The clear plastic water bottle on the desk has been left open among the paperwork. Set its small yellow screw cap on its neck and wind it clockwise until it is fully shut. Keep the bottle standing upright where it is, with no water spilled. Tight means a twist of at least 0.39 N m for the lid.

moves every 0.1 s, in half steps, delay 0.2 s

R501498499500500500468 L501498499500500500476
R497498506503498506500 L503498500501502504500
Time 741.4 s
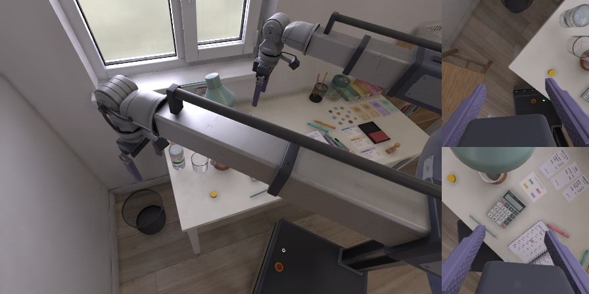C554 R540629404500600500544500590080e561566389 L455629328500600500544500590080e478566316

R493496515507496513500 L507498499505506509500
R487494527511492526500 L516496502510510516500
R479486533515490536500 L520492503514514523500
R472476538519486546500 L528486509518518530500
R468462539521484551500 L535480514520520533500
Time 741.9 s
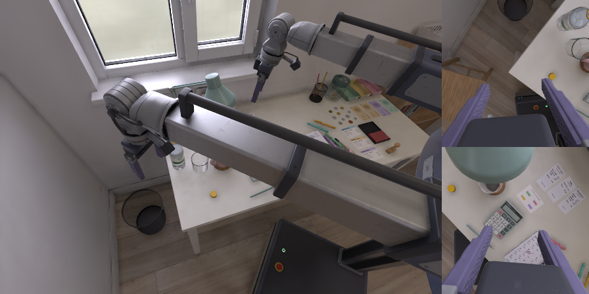C554 R538628408488599505541500591057e565566390 L457629328492600505549500587066e482566314

R468446533521484557500 L542474518523520533500
R473432526520484558500 L548468524525522534500
R477422516518484560500 L553460527526522533500
R483412508517484558500 L562454530528522532500
R492408500514484555500 L567448530529522530500
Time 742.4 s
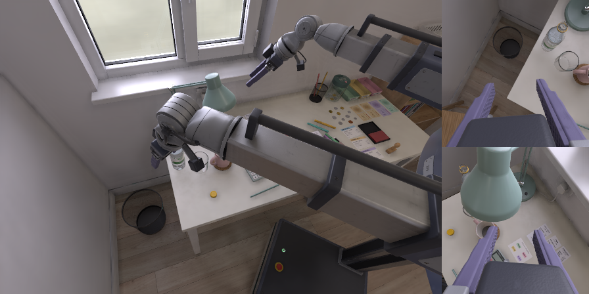C554 R530617416443581516527500596048e583566389 L467623333467591527564500577056e506566305

R499408496510486551500 L574442531530522529500
R507408493507488548500 L581438530532522528500
R514406489507488548500 L587434530533522526500
R519410485506488544500 L586436526531520523500
R520418483505488540500 L577442520526518519500
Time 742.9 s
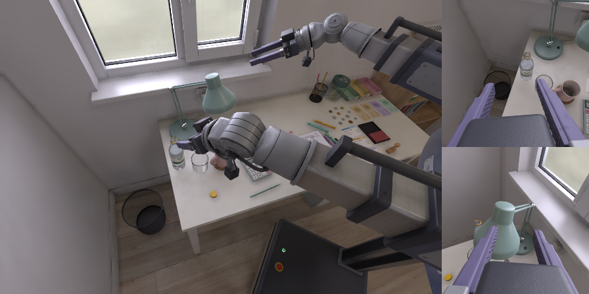C554 R530595416412546514515500599048e600566388 L486610341454569556578500563056e533566295

R519432485502490531500 L561456514521514513500
R516446488502492526500 L545466509515510510500
R511464492501494516500 L528478506510506504500
hold
hold
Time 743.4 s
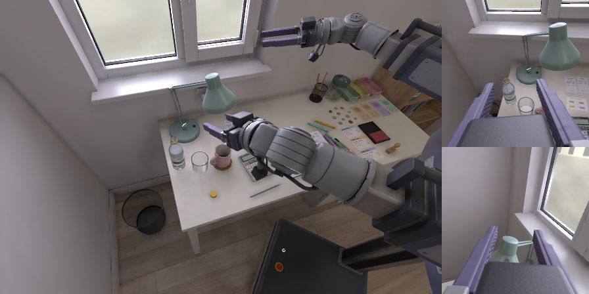C554 R535578413402519507508500600048e610566388 L502598345454551573585501553056e551566287

L499498499500500500500
hold
hold
hold
R499498499
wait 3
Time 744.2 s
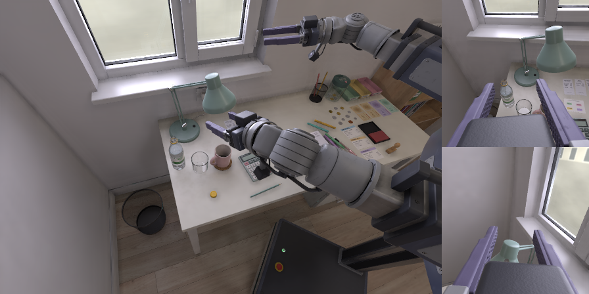C554 R535577413402517506506500600048e611566388 L503597345455550574585500553056e552566286

hold
R500504497e500506497 L500504500e500506500
R500512497e500514497 L500512500e500514500
R500520500e501524499 L499520499e500524500
R500526500e500530500 L499528499e500530500
R500532500e501536499 L500534500e500536500
R499540499e500540497 L500540500e500540500
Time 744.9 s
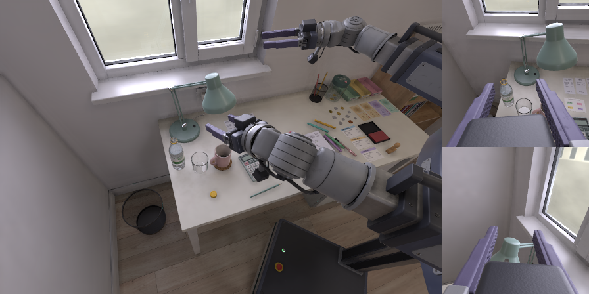C554 R535580412402518506506500600048e611568388 L503600345455550574585500553056e552568286

R500546500e499544499 L500546500e500544500
R500552500e499546499 L499552499e499546501
R501558499e499548499 L501558499e497548503
R500554497e499546499 L501554499501500501500e499546501
R499550499e499546499 L500552500e500546500
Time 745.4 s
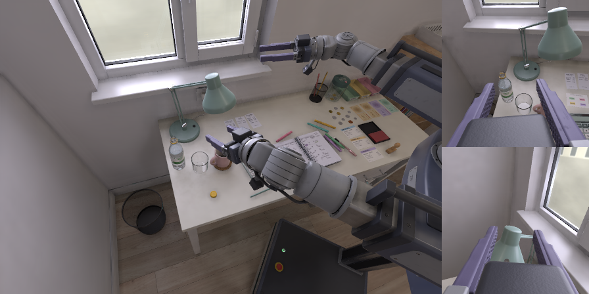C554 R535592412402518506507500600048e611579388 L503612345455551573585500553056e552579286

R500550500501500504500e500546500 L500552500e499546501
R500552500e500548500 L500554500e499548501
R500552500e500548500 L500552500e500548500
R499550499e500546500 L499550499e499546499
R499548499e500546500 L500550497e499546499
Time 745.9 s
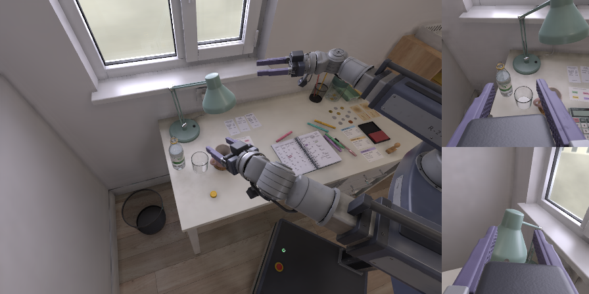C554 R535605412402519506506500600048e611591388 L503625345455552573585500553056e552591287

R501550499e501546499 L501550499e500546500
R501550499e501546499 L500550500e500546500
R500552500e500546500 L500552500e499546501
R500552500e500546500 L499552499e499546501
R500552500e500548500 L500554500e499548501
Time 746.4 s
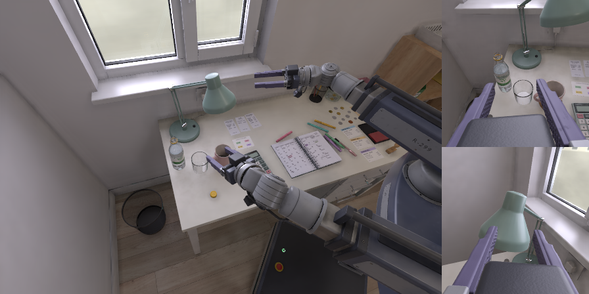C554 R535617412402519506506500600048e611604388 L503637345455551573585500553056e552604287

R500548500e500548500 L500550500e500548500
R499548499e499546499 L500550500e500546500
R499550499e499546499 L500550497e499546499
R500552500e500546500 L499552499e499546501
R500552500e500546500 L500552500e499546501
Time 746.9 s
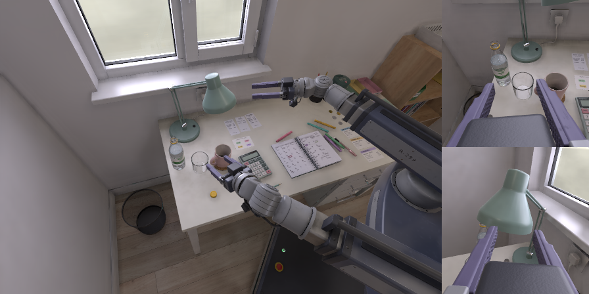C554 R535629412402519506506500600048e611616388 L503650345455551573585500553056e552616287

R501552499e500546500 L500552500e499546501
R501550499e500546497 L501552499e500546500
R500550500e500546500 L501552499e500546500
R500550500e500546500 L500550500e500546500
R499552499e499546499 L500552500e499546501
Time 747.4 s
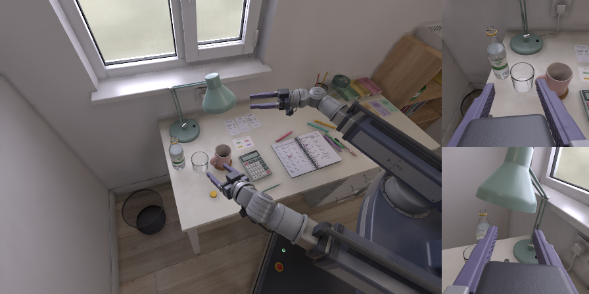C554 R535642412402519506507500600048e611629388 L503662345455552573585500553056e552629287

R499550499e499548499 L499550499e497548500
R500550500e500546500 L499550499e497546500
R500550500e500546500 L500550500e499546501
R500552500e500546500 L500552500e499546501
R500550500e499546499 L500550500e500546500
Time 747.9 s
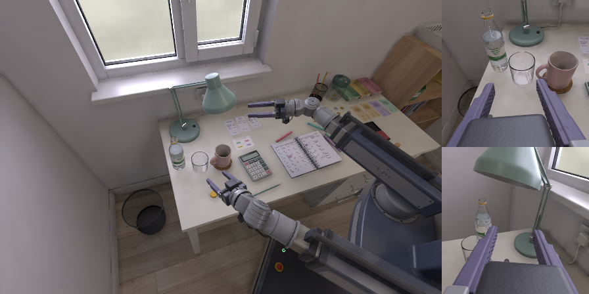C554 R535654412402519506506500600048e611641388 L503675345455551573585500553056e552641287

R501550499e501548499 L499552499e500548500
R501550499e501546499 L500550500e500546500
R499550499e499546499 L501550499e500546500
R499546499e500548500 L501546499e501548499
R500540500e501546499 L500542500e500546497
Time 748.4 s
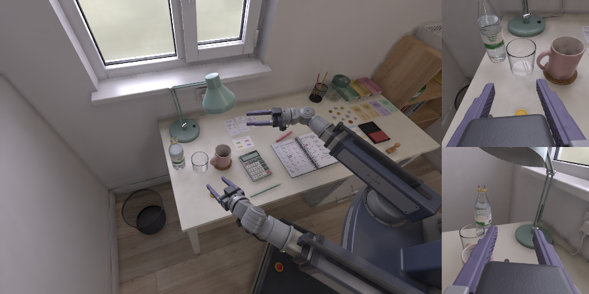C554 R535667412402519506506500600048e611654388 L503687345455551573585500553056e552654287

R500532500e501540499 L500534500e500540497
R500524500e500528500 L499524499e499528499
R500516500e500518500 L499516499e499518499
R500510500e501510499 Le500510500
Re500504500 L500504500
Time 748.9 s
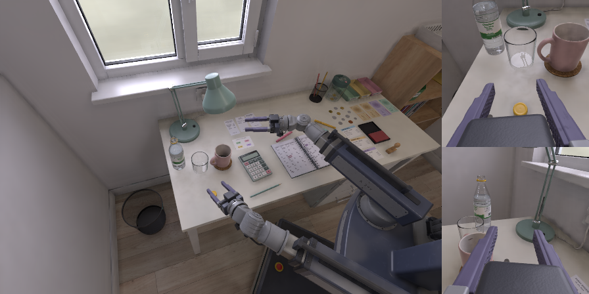C554 R535676412402517506506500600048e611664388 L503696345454550574585500553056e553664286

hold
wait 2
R501500499
R501510499e501512499 L500510500e500512500
R500526500e501528499 L500526500e500528500
R499544499e499542499 L500544500e499542501
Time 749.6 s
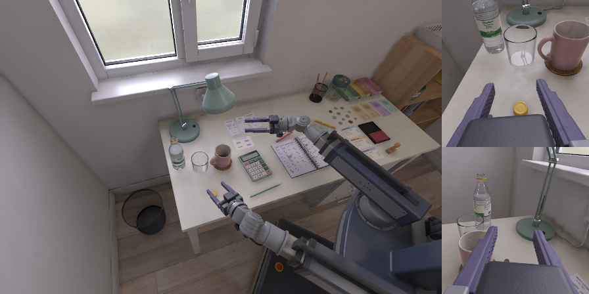C554 R535677412402517506506500600048e611666388 L503697345454550574585500553056e552666286

R499554499e499546499 L500554500e499546501
R500558500e499548499 L500558500e497548503
R500554500e500546500 L500554500e499546501
R500552500e500546500 L501552499e500546500
R500546500e501546499 L500548497e500546497
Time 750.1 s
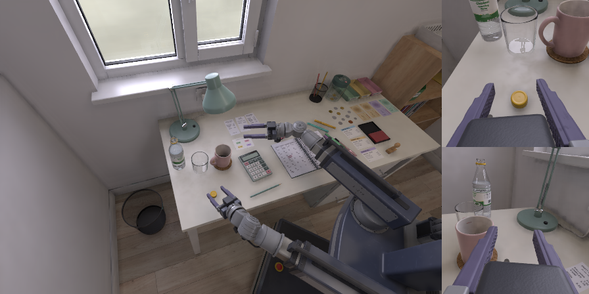C554 R535689412402519506507500600048e611676388 L503709345455551573585500553056e552676287

R500536500e501544499 L499536499e502544496
R500520500e501528499 L500520500e500528497
hold
hold
hold
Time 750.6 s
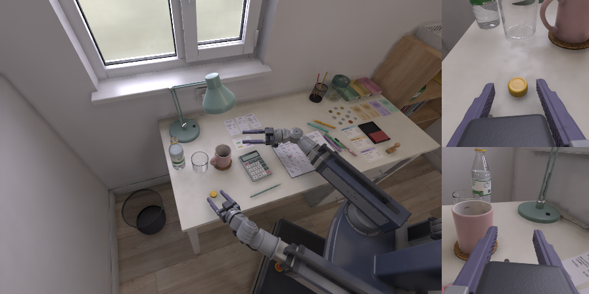C554 R535698412402517506506500600048e611687388 L503718345454550574585500553056e552687286

hold
L497506508497500497500
L493512518493500496500
L488516522492500494500
L488516520492500494500
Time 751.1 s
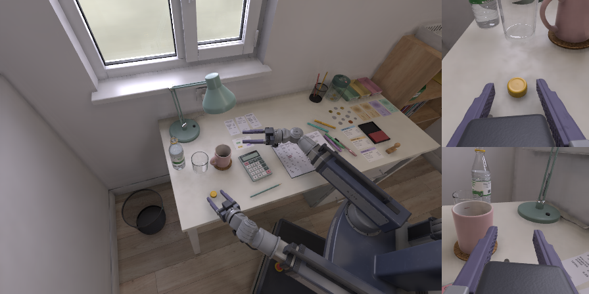C554 R535698412402517506506500600048e611687388 L502719346455551573585500553056e552687287

L490512515493500496500
L494508511494500497460
L497504506496500498460
L500500503499500499460
L500498500
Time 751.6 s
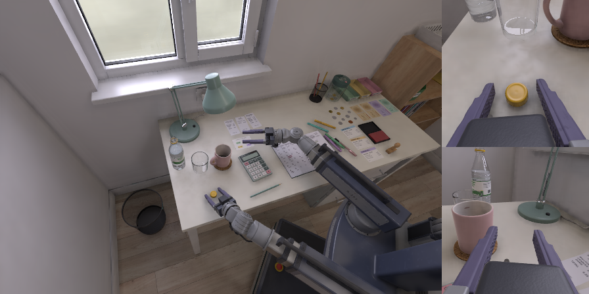C554 R535698412402517506506500600048e611687388 L500723350457557570585500553056e548687293

L500498500500500500460
L500498500500500500460
L500498500
hold
hold
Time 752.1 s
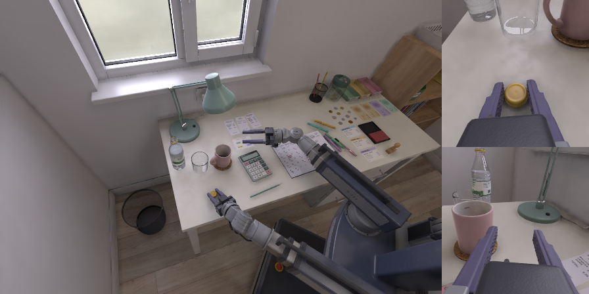C554 R535698412402517506506500600048e611687388 L500723351457557570585500553030e548687293

hold
R500496497 L500496500
R500488497e500490497 L500488500e500490500
R500476500e500478500 L500478500e500478500
R500464500e500464500 L499464499e500464500
R500454500e500458500 L500456497e500458500
R500446500e501454499 L501446499e503454497
R500438500e501454499 L500438500e504454496
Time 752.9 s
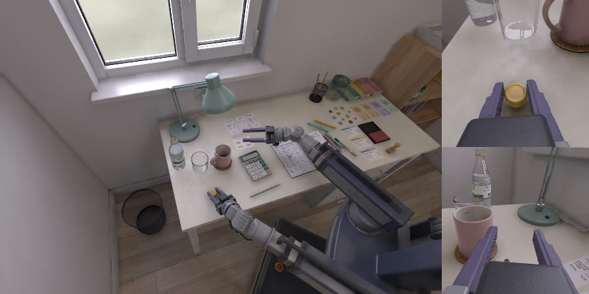C554 R535694412402517506506500600048e611683388 L500719351457557570585500553030e548683293

R500438500e501452499 L500438500e502452496
R501446499e501454499 L500444500e501454499
R500446500e501454499 L500446500e501454499
R499446499e499452499 L500446500e500452500
R499448499e499454499 L499446499e500454500
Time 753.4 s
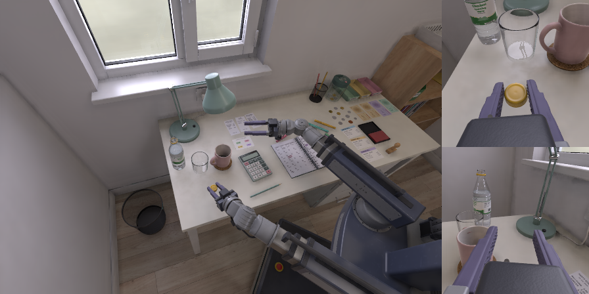C554 R535680412401515506506500600048e611670388 L500705350456556571585500553030e548670293

R501448499e501452499 L499446499e500452500
R500444500e501452499 L500444500e501452499
R500446500e500454500 L500446500e500454500
R500446500e500454500 L500446500e501454499
R501446499e501454499 L500446500e501454499
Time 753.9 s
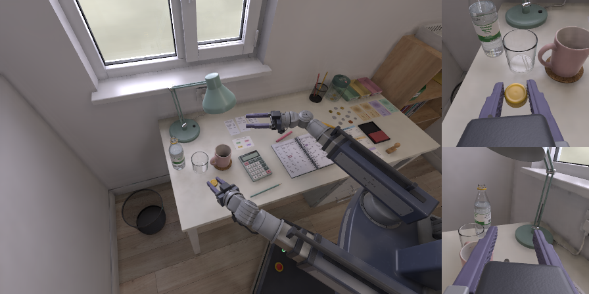C554 R535668412401516506506500600048e611658388 L500693351456556571585500553030e548658293

R499448499e501454499 L501446499e501454499
R499448499e499452499 L501446499e500452500
R500446500e500454500 L500446500e500454500
R500448500e501454499 L500448500e499454501
R500456500e500454500 L500454500e497454503
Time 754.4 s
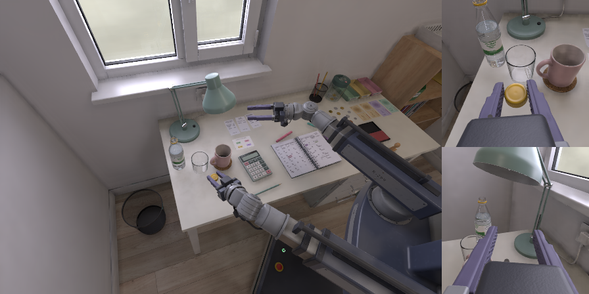C554 R535656412401516506506500600048e611645388 L500681350456556571585500553030e548645293

R499466499e499460499 L499466499e497460503
R500478497e500478497 L499480499e497478503
hold
R500498500
hold
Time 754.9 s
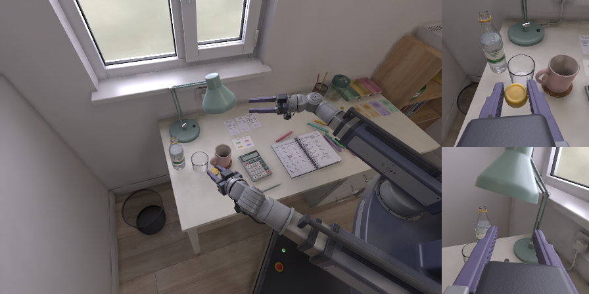C554 R535646412402517506506500600048e611635388 L500671351457557570585500553030e548635293

hold
hold
L486496514501496501500
L468494528501488501500
L451492544503482503500
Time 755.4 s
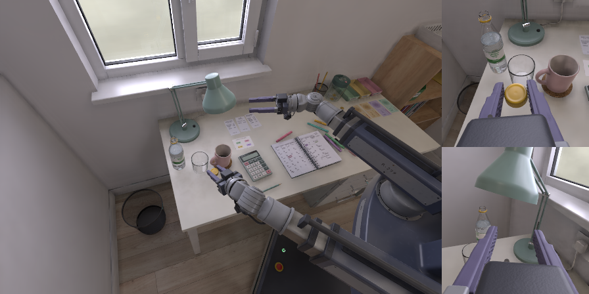C554 R535646412402517506506500600048e611635388 L500671351457557570585500553030e548635293

L441492551503476503500
L434490558503472503500
L429490559504470504500
L429488556504472504500
L434490552503472503500
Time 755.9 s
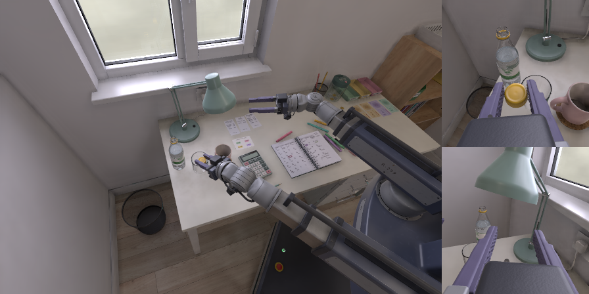C554 R535646412402517506506500600048e611635388 L486669363443555561573500568030e542635307

L437490550503470503500
L438490548503470503500
L437492550503468503500
L435492548501466501500
L444494545501468501500
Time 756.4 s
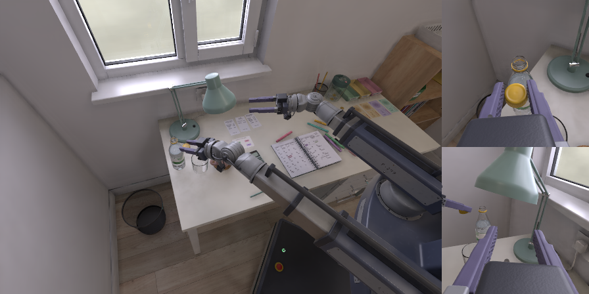C554 R535646412402517506507500600048e611635388 L469668376428552546554500584030e533635328

L452496537501472501500
L464498529500478500500
L474498519500484500500
L487498510500492500500
hold
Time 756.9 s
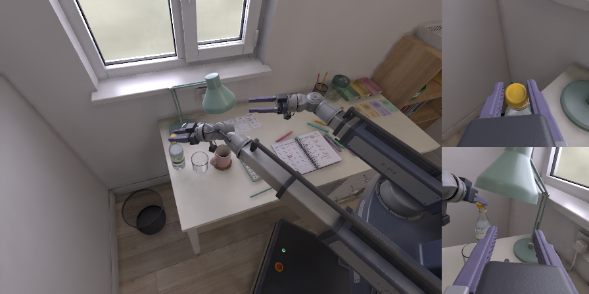C554 R535646412402517506506500600048e611635388 L456667387419551528532500595030e525635350

hold
hold
L500502497499500499500
L502506496499500496500
L502508496500500494500
L500508497500500494500
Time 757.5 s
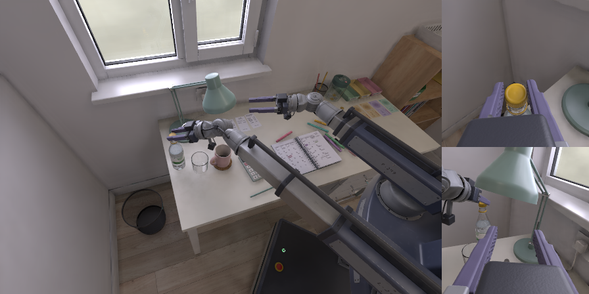C554 R535646412402517506506500600048e611635388 L456668387418552526530501595030e523635353

L500508497497500494500
L500510500497500494500
L500510500499500493500
L500508500499500493500
L500506497
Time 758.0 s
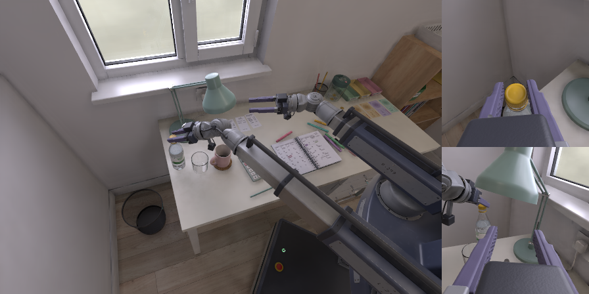C554 R535646412402517506506500600048e611635388 L456670387421556525530500595030e522635353

L501504499499502496500
L500506500499512496500
L500506500500522497500
L501506499500532497500
L501506501499536496500
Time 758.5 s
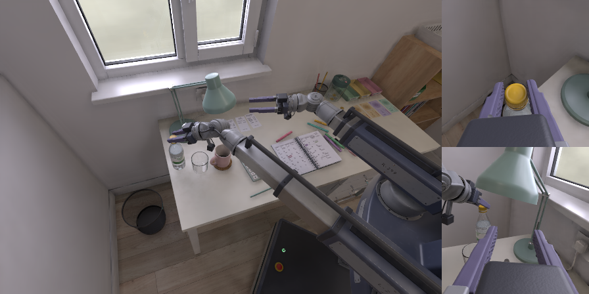C554 R535646412402517506506500600048e611635388 L456671388423557529535501594030e521635353

L501506501499538496500
L501506501499538496500
L503506500499536496500
L503506500497536497500
L503506500497536497500
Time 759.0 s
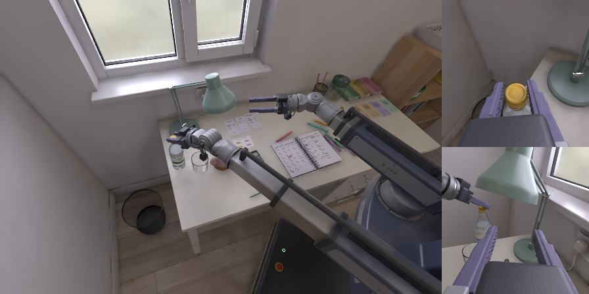C554 R535646412402517506506500600048e611635388 L456671388436557551562500578030e515635341

L501506501497538497500
L503506500497540497500
L504506502497544497500
L504506502497548497500
L504506502497554497500
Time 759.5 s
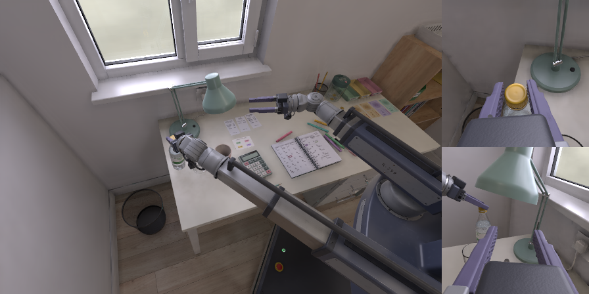C554 R535646412402517506506500600048e611635388 L457671389455557569584500555030e506635332

L504506502496558498500
L506506500496558498500
L504506499496558498500
L506506497497558500500
L506506497497558500500
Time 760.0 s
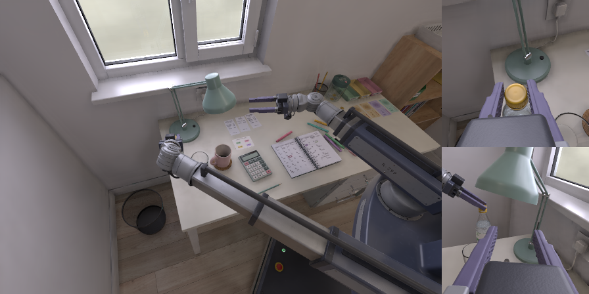C554 R535646412402517506506500600048e611635388 L458671389491558581599500511030e487635326

L506506497497558500500
L503506497496552498500
L503506497497544500500
L503506497496534501500
L503506497497526500500
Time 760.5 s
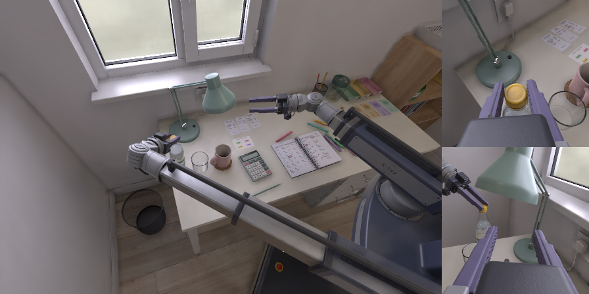C554 R535646412402517506506500600048e611635388 L459671389529558577594500465030e465635329

L500502497
L500500497500506500500
L500498497500502500500
hold
hold
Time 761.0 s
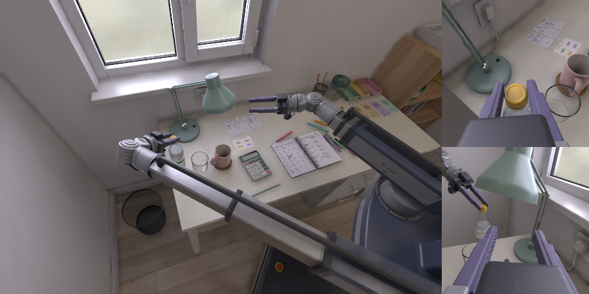C554 R535646412402517506506500600048e611635388 L460671389540557572587500451030e457635332

hold
L501498499500500500518
hold
hold
hold
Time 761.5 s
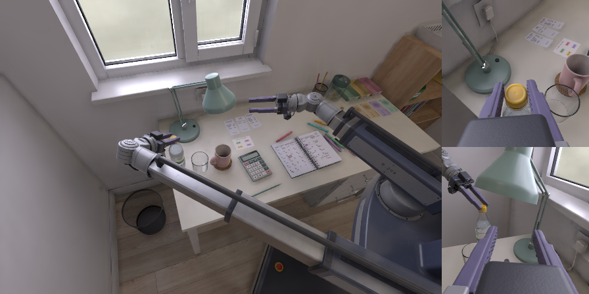C554 R535646412402517506506500600048e611635388 L460671389541557571587500451030e456635332

L500498500
hold
L500498500500490500500
L499498501500472500500
L497498500500452500500
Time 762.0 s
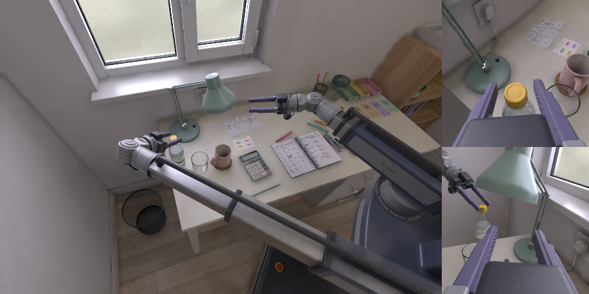C554 R535646412402517506506500600048e611635388 L460671389540557571587500451048e456635332

L497498500500434500500
L494498500501426501500
L493496498501424501500
L492496497500426500500
L494498497500428500500
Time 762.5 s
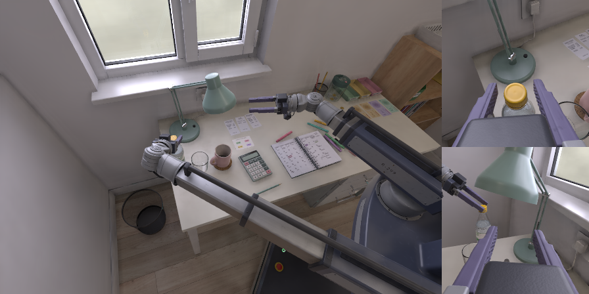C554 R535646412402517506506500600048e611635388 L458671389501558582600500499048e476635326

L494498497499436501500
L496498498499446501500
L496498498500452500500
L497496497500458500500
L497496497500462500500
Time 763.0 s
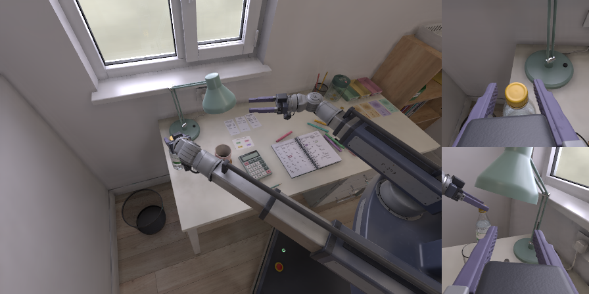C554 R535646412402517506506500600048e611635388 L457671389458558570585500552048e502635330

L497498497500464500500
L497498497500464500500
L499498496500466500500
L499498496500466500500
L497498494500464500500
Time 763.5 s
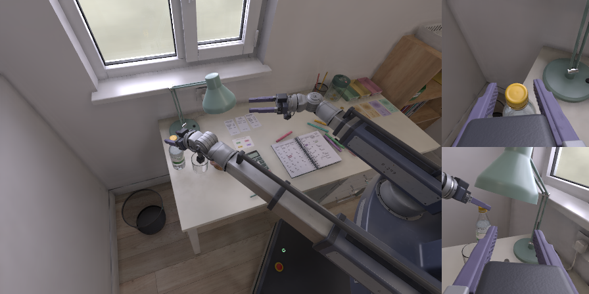C554 R535646412402517506506500600048e611635388 L456671388437557552564500577048e513635338

L499498496500464500500
L499498496500466500500
L499498496500470500500
L499498496500476500500
L500498497500484500460
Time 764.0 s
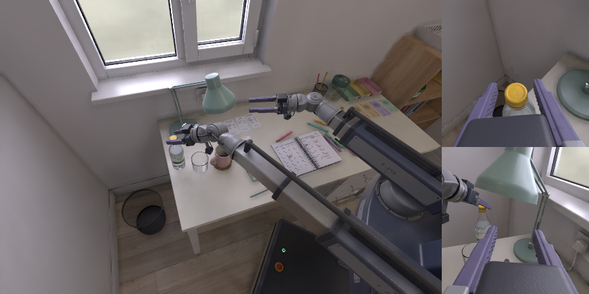C554 R535646412402517506506500600048e611635388 L456671388425557532539500592048e520635349

L500496497500492500460
L500498497500498500460
hold
L500498500500502500460
hold
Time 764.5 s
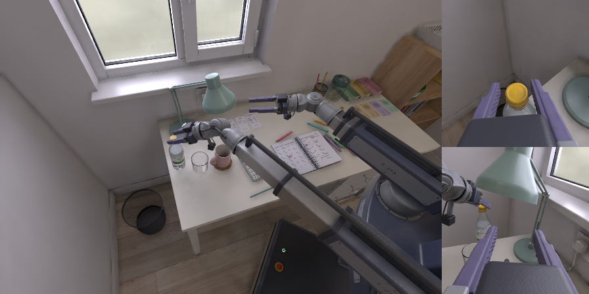C554 R535646412402517506506500600048e611635388 L456671387422557524529500596037e521635354

L499498499500500500500
hold
hold
L500502497500500497500
L500504500500506497500
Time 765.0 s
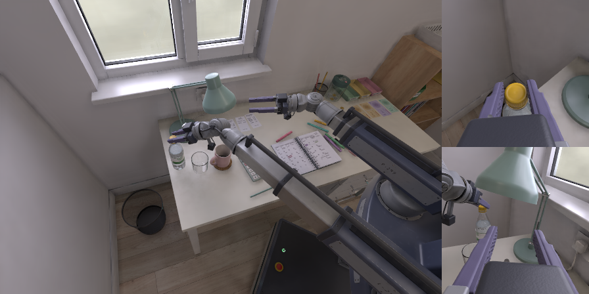C554 R535646412402517506506500600048e611635388 L456671387422558524530500595030e521635354

L500504500500516497500
L500504500499528499500
L501504501500536497500
L501504501499538496500
L501506501497538497500
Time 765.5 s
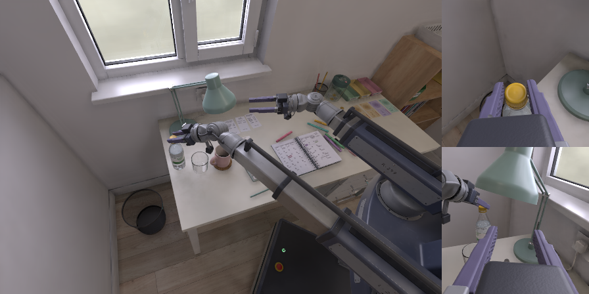C554 R535646412402517506506500600048e611635388 L456671388426558535543500591030e520635350

L501506501497538497500
L501506501499536496500
L501506501499536496500
L501506501497538497500
L501504501497540497500
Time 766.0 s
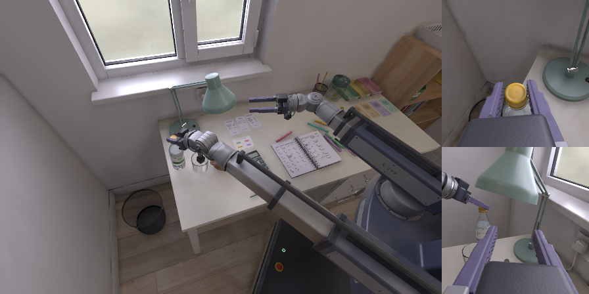C554 R535646412402517506506500600048e611635388 L456671388441558556569500573030e513635338

L503504503497542497500
L503506503497546497500
L504506502497552497500
L504504502497556497500
L504504502497558497500
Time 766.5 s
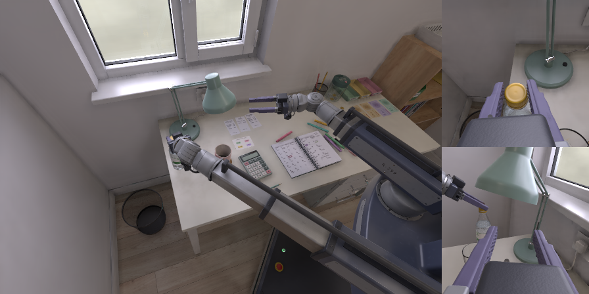C554 R535646412402517506506500600048e611635388 L457671389464558573590501544030e502635330

R496498498500496500500 L506506500497558497500
R489498497500490500500 L506506500497558497500
R482496495499480501500 L506506500496558498500
R478494494500470503500 L506506497496558498500
R479494492500464503500 L506506497496554498500
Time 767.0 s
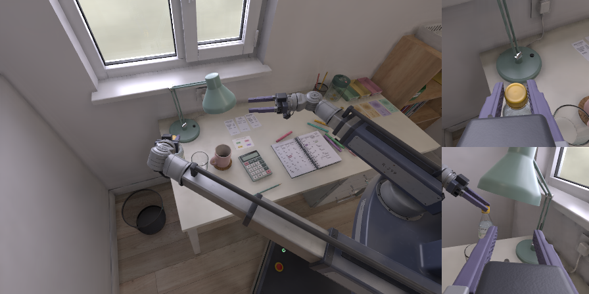C554 R534646412401517502502500600048e610635390 L458671389503558581600501496030e480635326

R482492493500464503500 L504506499496548498500
R487492493500468503500 L503506497497540500500
R492494494500476503500 L503506497497530500500
R497496497499484501500 L503504497497520500500
R499498499 L501500499499510499500
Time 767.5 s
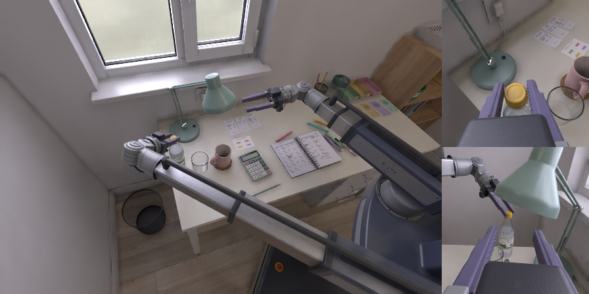C554 R529644410405514474473500596048e603635405 L460672389535558573590501457030e461635331

L501498499500504497540
L501498499499500499540
L501498499499500499540
L501496499499500499540
L501496499500500500536
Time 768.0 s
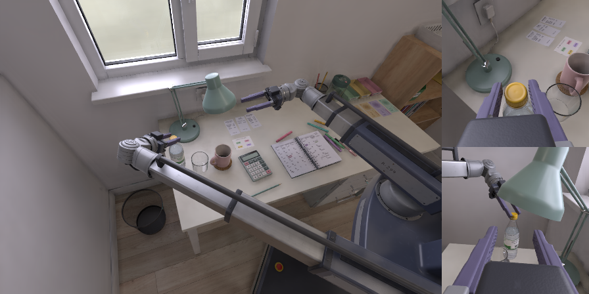C554 R529644410406514469469500595048e602635408 L460672389539558571587501451039e457635332

hold
hold
hold
hold
hold
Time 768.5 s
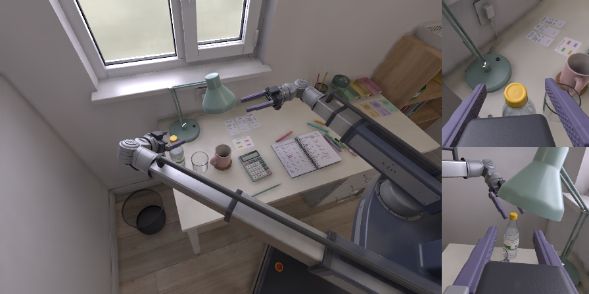C554 R529644410406514469469500595048e602635408 L460672389540558571587500451080e457635332

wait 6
R501502499 L501500499
R501512499e500514500 L501512499e499514501
R501528499e500530500 L501528499e499530501
R501544499e500542500 L500542500e497542503
R501556499e499548501 L500554500e498548504
R501556499e499548501 L501556499e500548506
R500552497e499546501 L501552499e500546503
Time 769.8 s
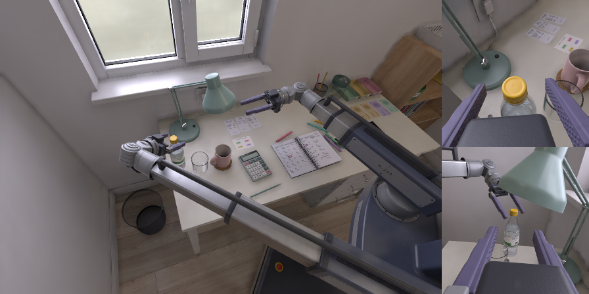C554 R529649410406514469469500595048e602640408 L460677389540558571587500451080e457640332

R500552497e499546501 L501552499e500546503
R500550500e499546501 L499550499e497546503
R500550500e499546501 L501550499e499546501
R501548499e499546501 L500548497e497546500
R501540499e500546500 L501540499e496546498
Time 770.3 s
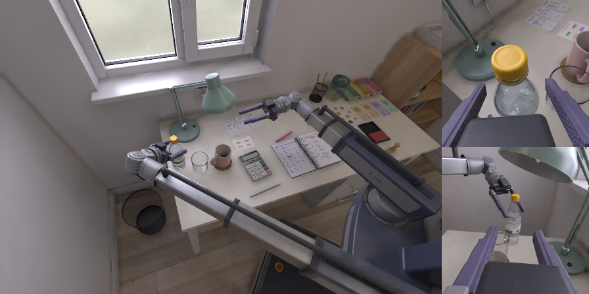C554 R529663410406516469469500595048e602653408 L460690389539559570587500451080e457653333

R501526499e501536501 L500526500e494536497
hold
L501498499
hold
hold
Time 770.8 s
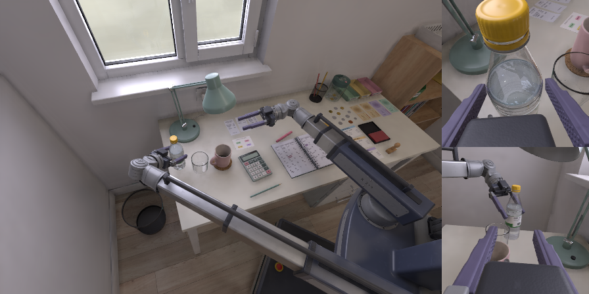C554 R529672410406514469469500595048e602663408 L460699389540558571587500451080e457663332

hold
R480498502500496500500 L503496500501508499500
R455498505500490500500 L501494501501514499460
R431498508500486500500 L500496503501510499460
R419498505501484501500 L500496500500504500460
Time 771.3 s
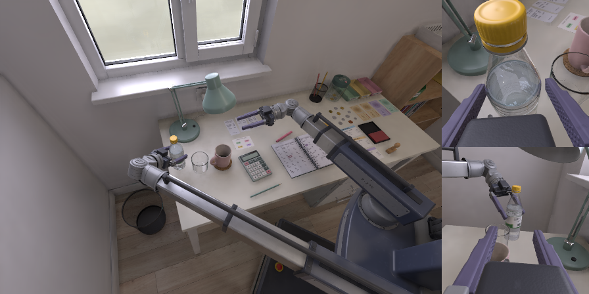C554 R527671410406514468467500594048e601662409 L460699389542558570586500448080e456662333

R414498499501484501500 L503496497500500500460
R412498495500482500500 L500496497500500500460
R413498490500482500500 L501498499500500500490
R415498487500482500500 L501498499500500500490
R414498480500482500500 L501498499500500500490
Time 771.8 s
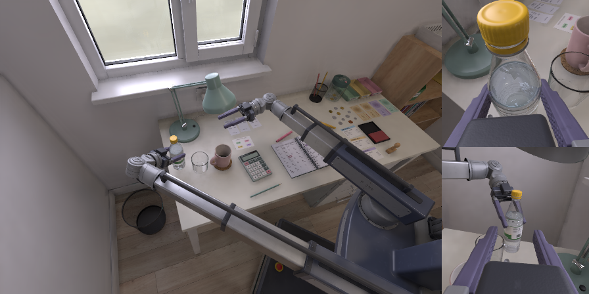C554 R505672411412514454454500589048e579662419 L460698389545557569584500446059e454662334

R414498474500482500500 L499498499500500500490
R416498470500482500500
R417498463500482500500
R420498457500482500500 L501498499
R423498452500480500500
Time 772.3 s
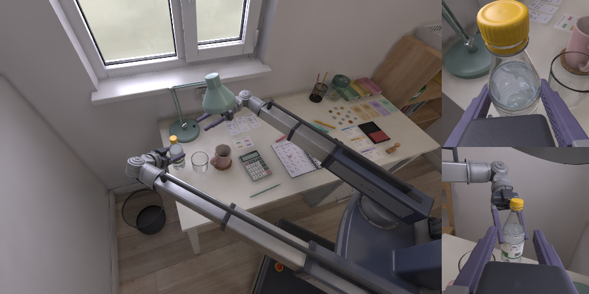C554 R483672405421514441440500580048e553662425 L460698389545557569584500446060e454662334

R423498446500480500500
R428498442500480500500
R439496442500482500500
R450496448500484500500
R464498457500488500500
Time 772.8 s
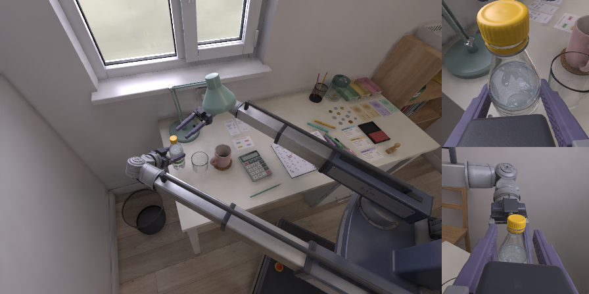C554 R463672392432515428427500568048e528662422 L460698389544557569584500446060e454662334

R475498468501492501460
R489498483501496501460
R496496493500498500460
hold
hold
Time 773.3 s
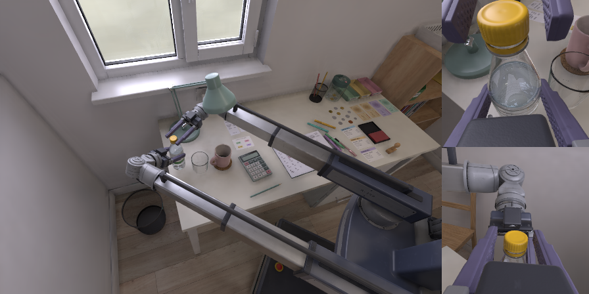C554 R456672384439515422422500562048e516662418 L460698389544557569584500446060e454662334

R501498499500500500461
hold
hold
R501498499500502500500
R501498499500514500500
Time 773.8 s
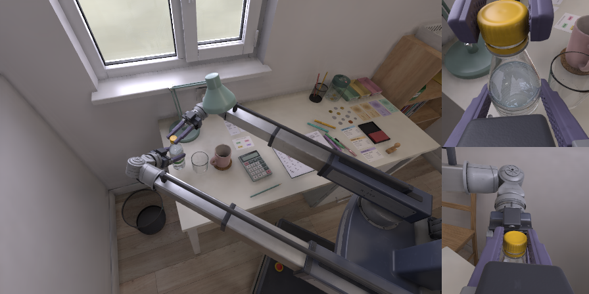C554 R456672384439514422422500562031e515662418 L460698389544557569584500446060e454662334

R500498500500530500500
R499498501500544500500
R497498503500554500500
R498498504500560500500
R498498504500560500500
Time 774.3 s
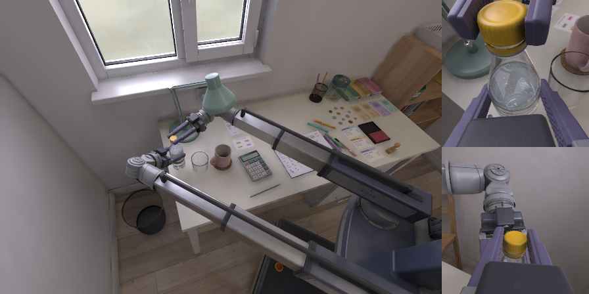C554 R455672384422514438438500578031e523662411 L460698389544557569584500446060e454662334

R498498504500558500500
R500498506500558500500
R501500507500560500500
R501500507499558499500
R503500506499548499500
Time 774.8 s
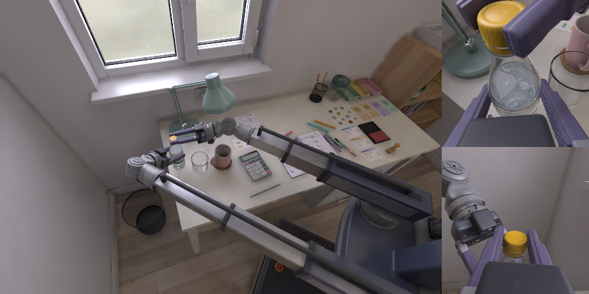C554 R455672386402515485485500599031e537662386 L460698389545557569584501445060e454662334

R504500504500538500500
R504500504500528500500 L500498500499496499500
R503498503500522500500
R503498503500518500500
R503498503500516500500
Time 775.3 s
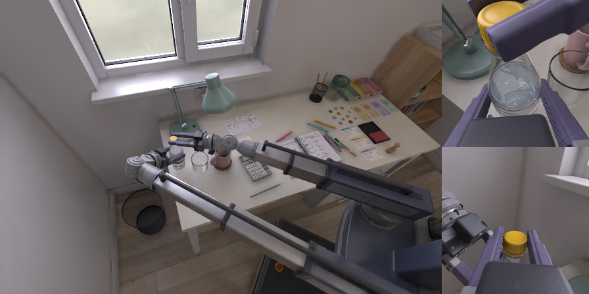C554 R455672387403515518518500598031e539662367 L460698389546557568583501444060e454662334

R503498503500514500500
R504498504500512500500
R504498504497512500500
R506498506497512500500
R506498506497512500500
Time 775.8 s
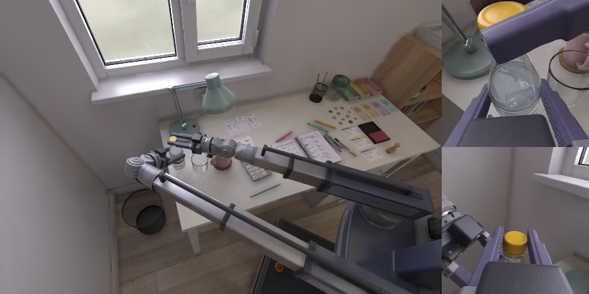C554 R454672387405515528528499596031e538662362 L460698389546557568583501444060e453662334

R506498506499512499500
R506498506499514499500
R506498506499516499500
R506500506499518499500
R506500506499522499500
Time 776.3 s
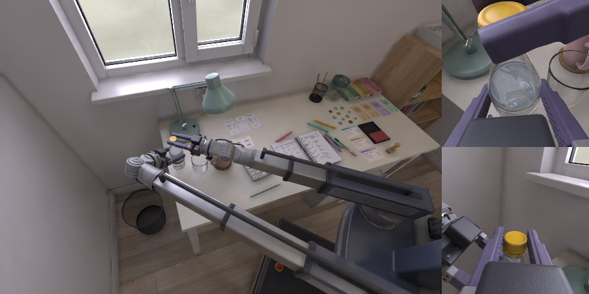C554 R455672387408515535536499593031e537662358 L460698389546557568583500444060e453662334

R506500506499530499500
R506498506500538500500
R506498506499544501500
R506498506499546501500
R506498506499540501500
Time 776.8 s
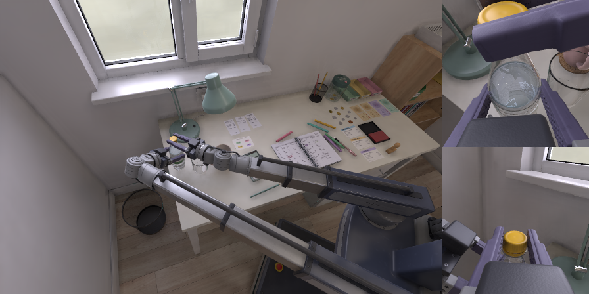C554 R455672388417515554554499584031e533662350 L460698389546557568583500444060e453662334

R507498504500530500500
R507498502500518500500
hold
hold
R503498500500502500529 L500496500499498499520
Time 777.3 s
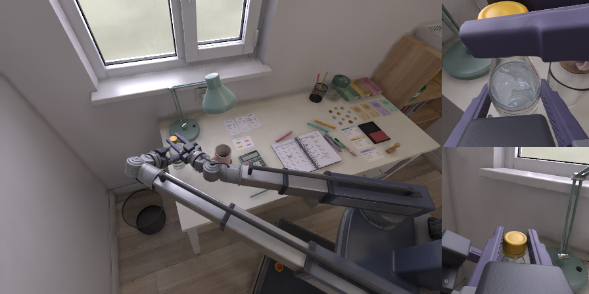C554 R456672389431515571572500570031e524662341 L460698389546557568583500444060e453662334

R504498496500500500500 L499496496499500499500
R520498481 L488496479500498500500
R539496463 L473496457500494500500
R556496446 L460496435500492500500
R564496436 L455496424500492500500
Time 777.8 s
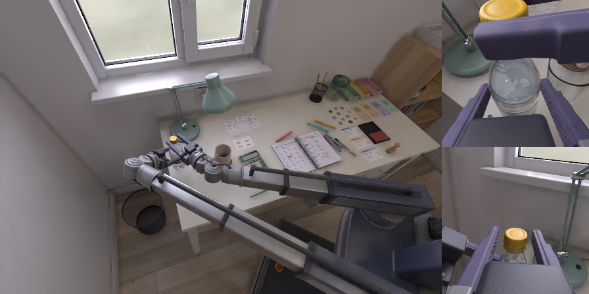C554 R458672386431515571572500570049e525662340 L458698386546557568583500444071e452662333

R562498438 L459498423500492500500
R554498446 L466498433500492500500
R542498460 L476498449
R530498471 L484498463500498500500
R517498486 L492498480500498500500
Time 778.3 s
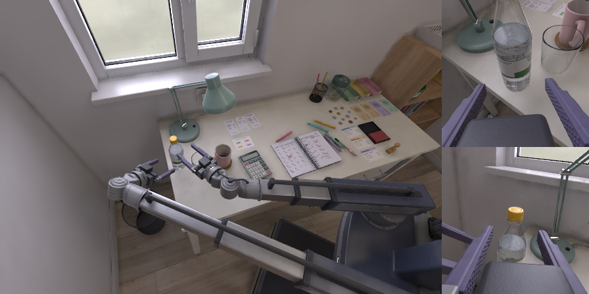C554 R472672372431515571572500570060e539662327 L448698369541557571587500450080e446662316

hold
hold
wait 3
L501498501
R504498502
L501498501
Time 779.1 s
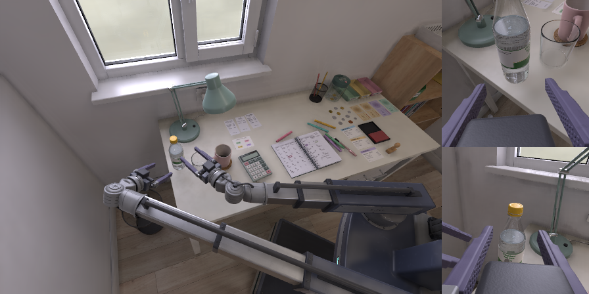C554 R475672369431515571572500569060e543662324 L446698365540557572587500451080e444662311

hold
hold
hold
hold
hold
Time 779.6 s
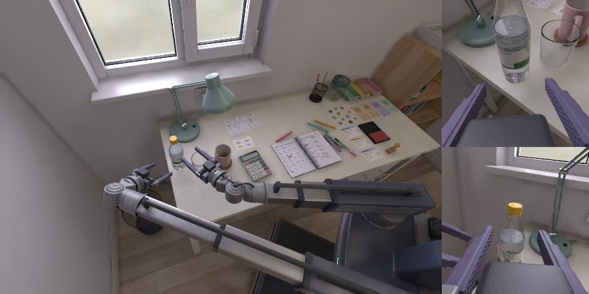C554 R475672369431515571572500569060e543662324 L446698365540557572587500451080e444662312

hold
hold
hold
hold
hold
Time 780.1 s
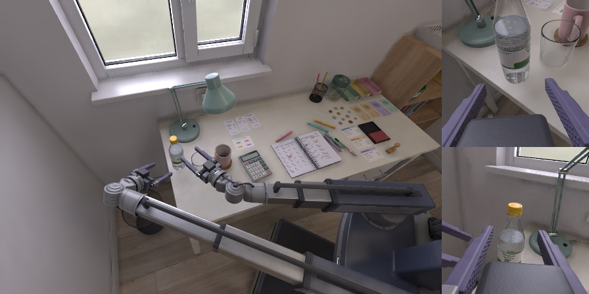C554 R475672369431515571572500569060e543662324 L446698365540557572587500451080e444662312

done
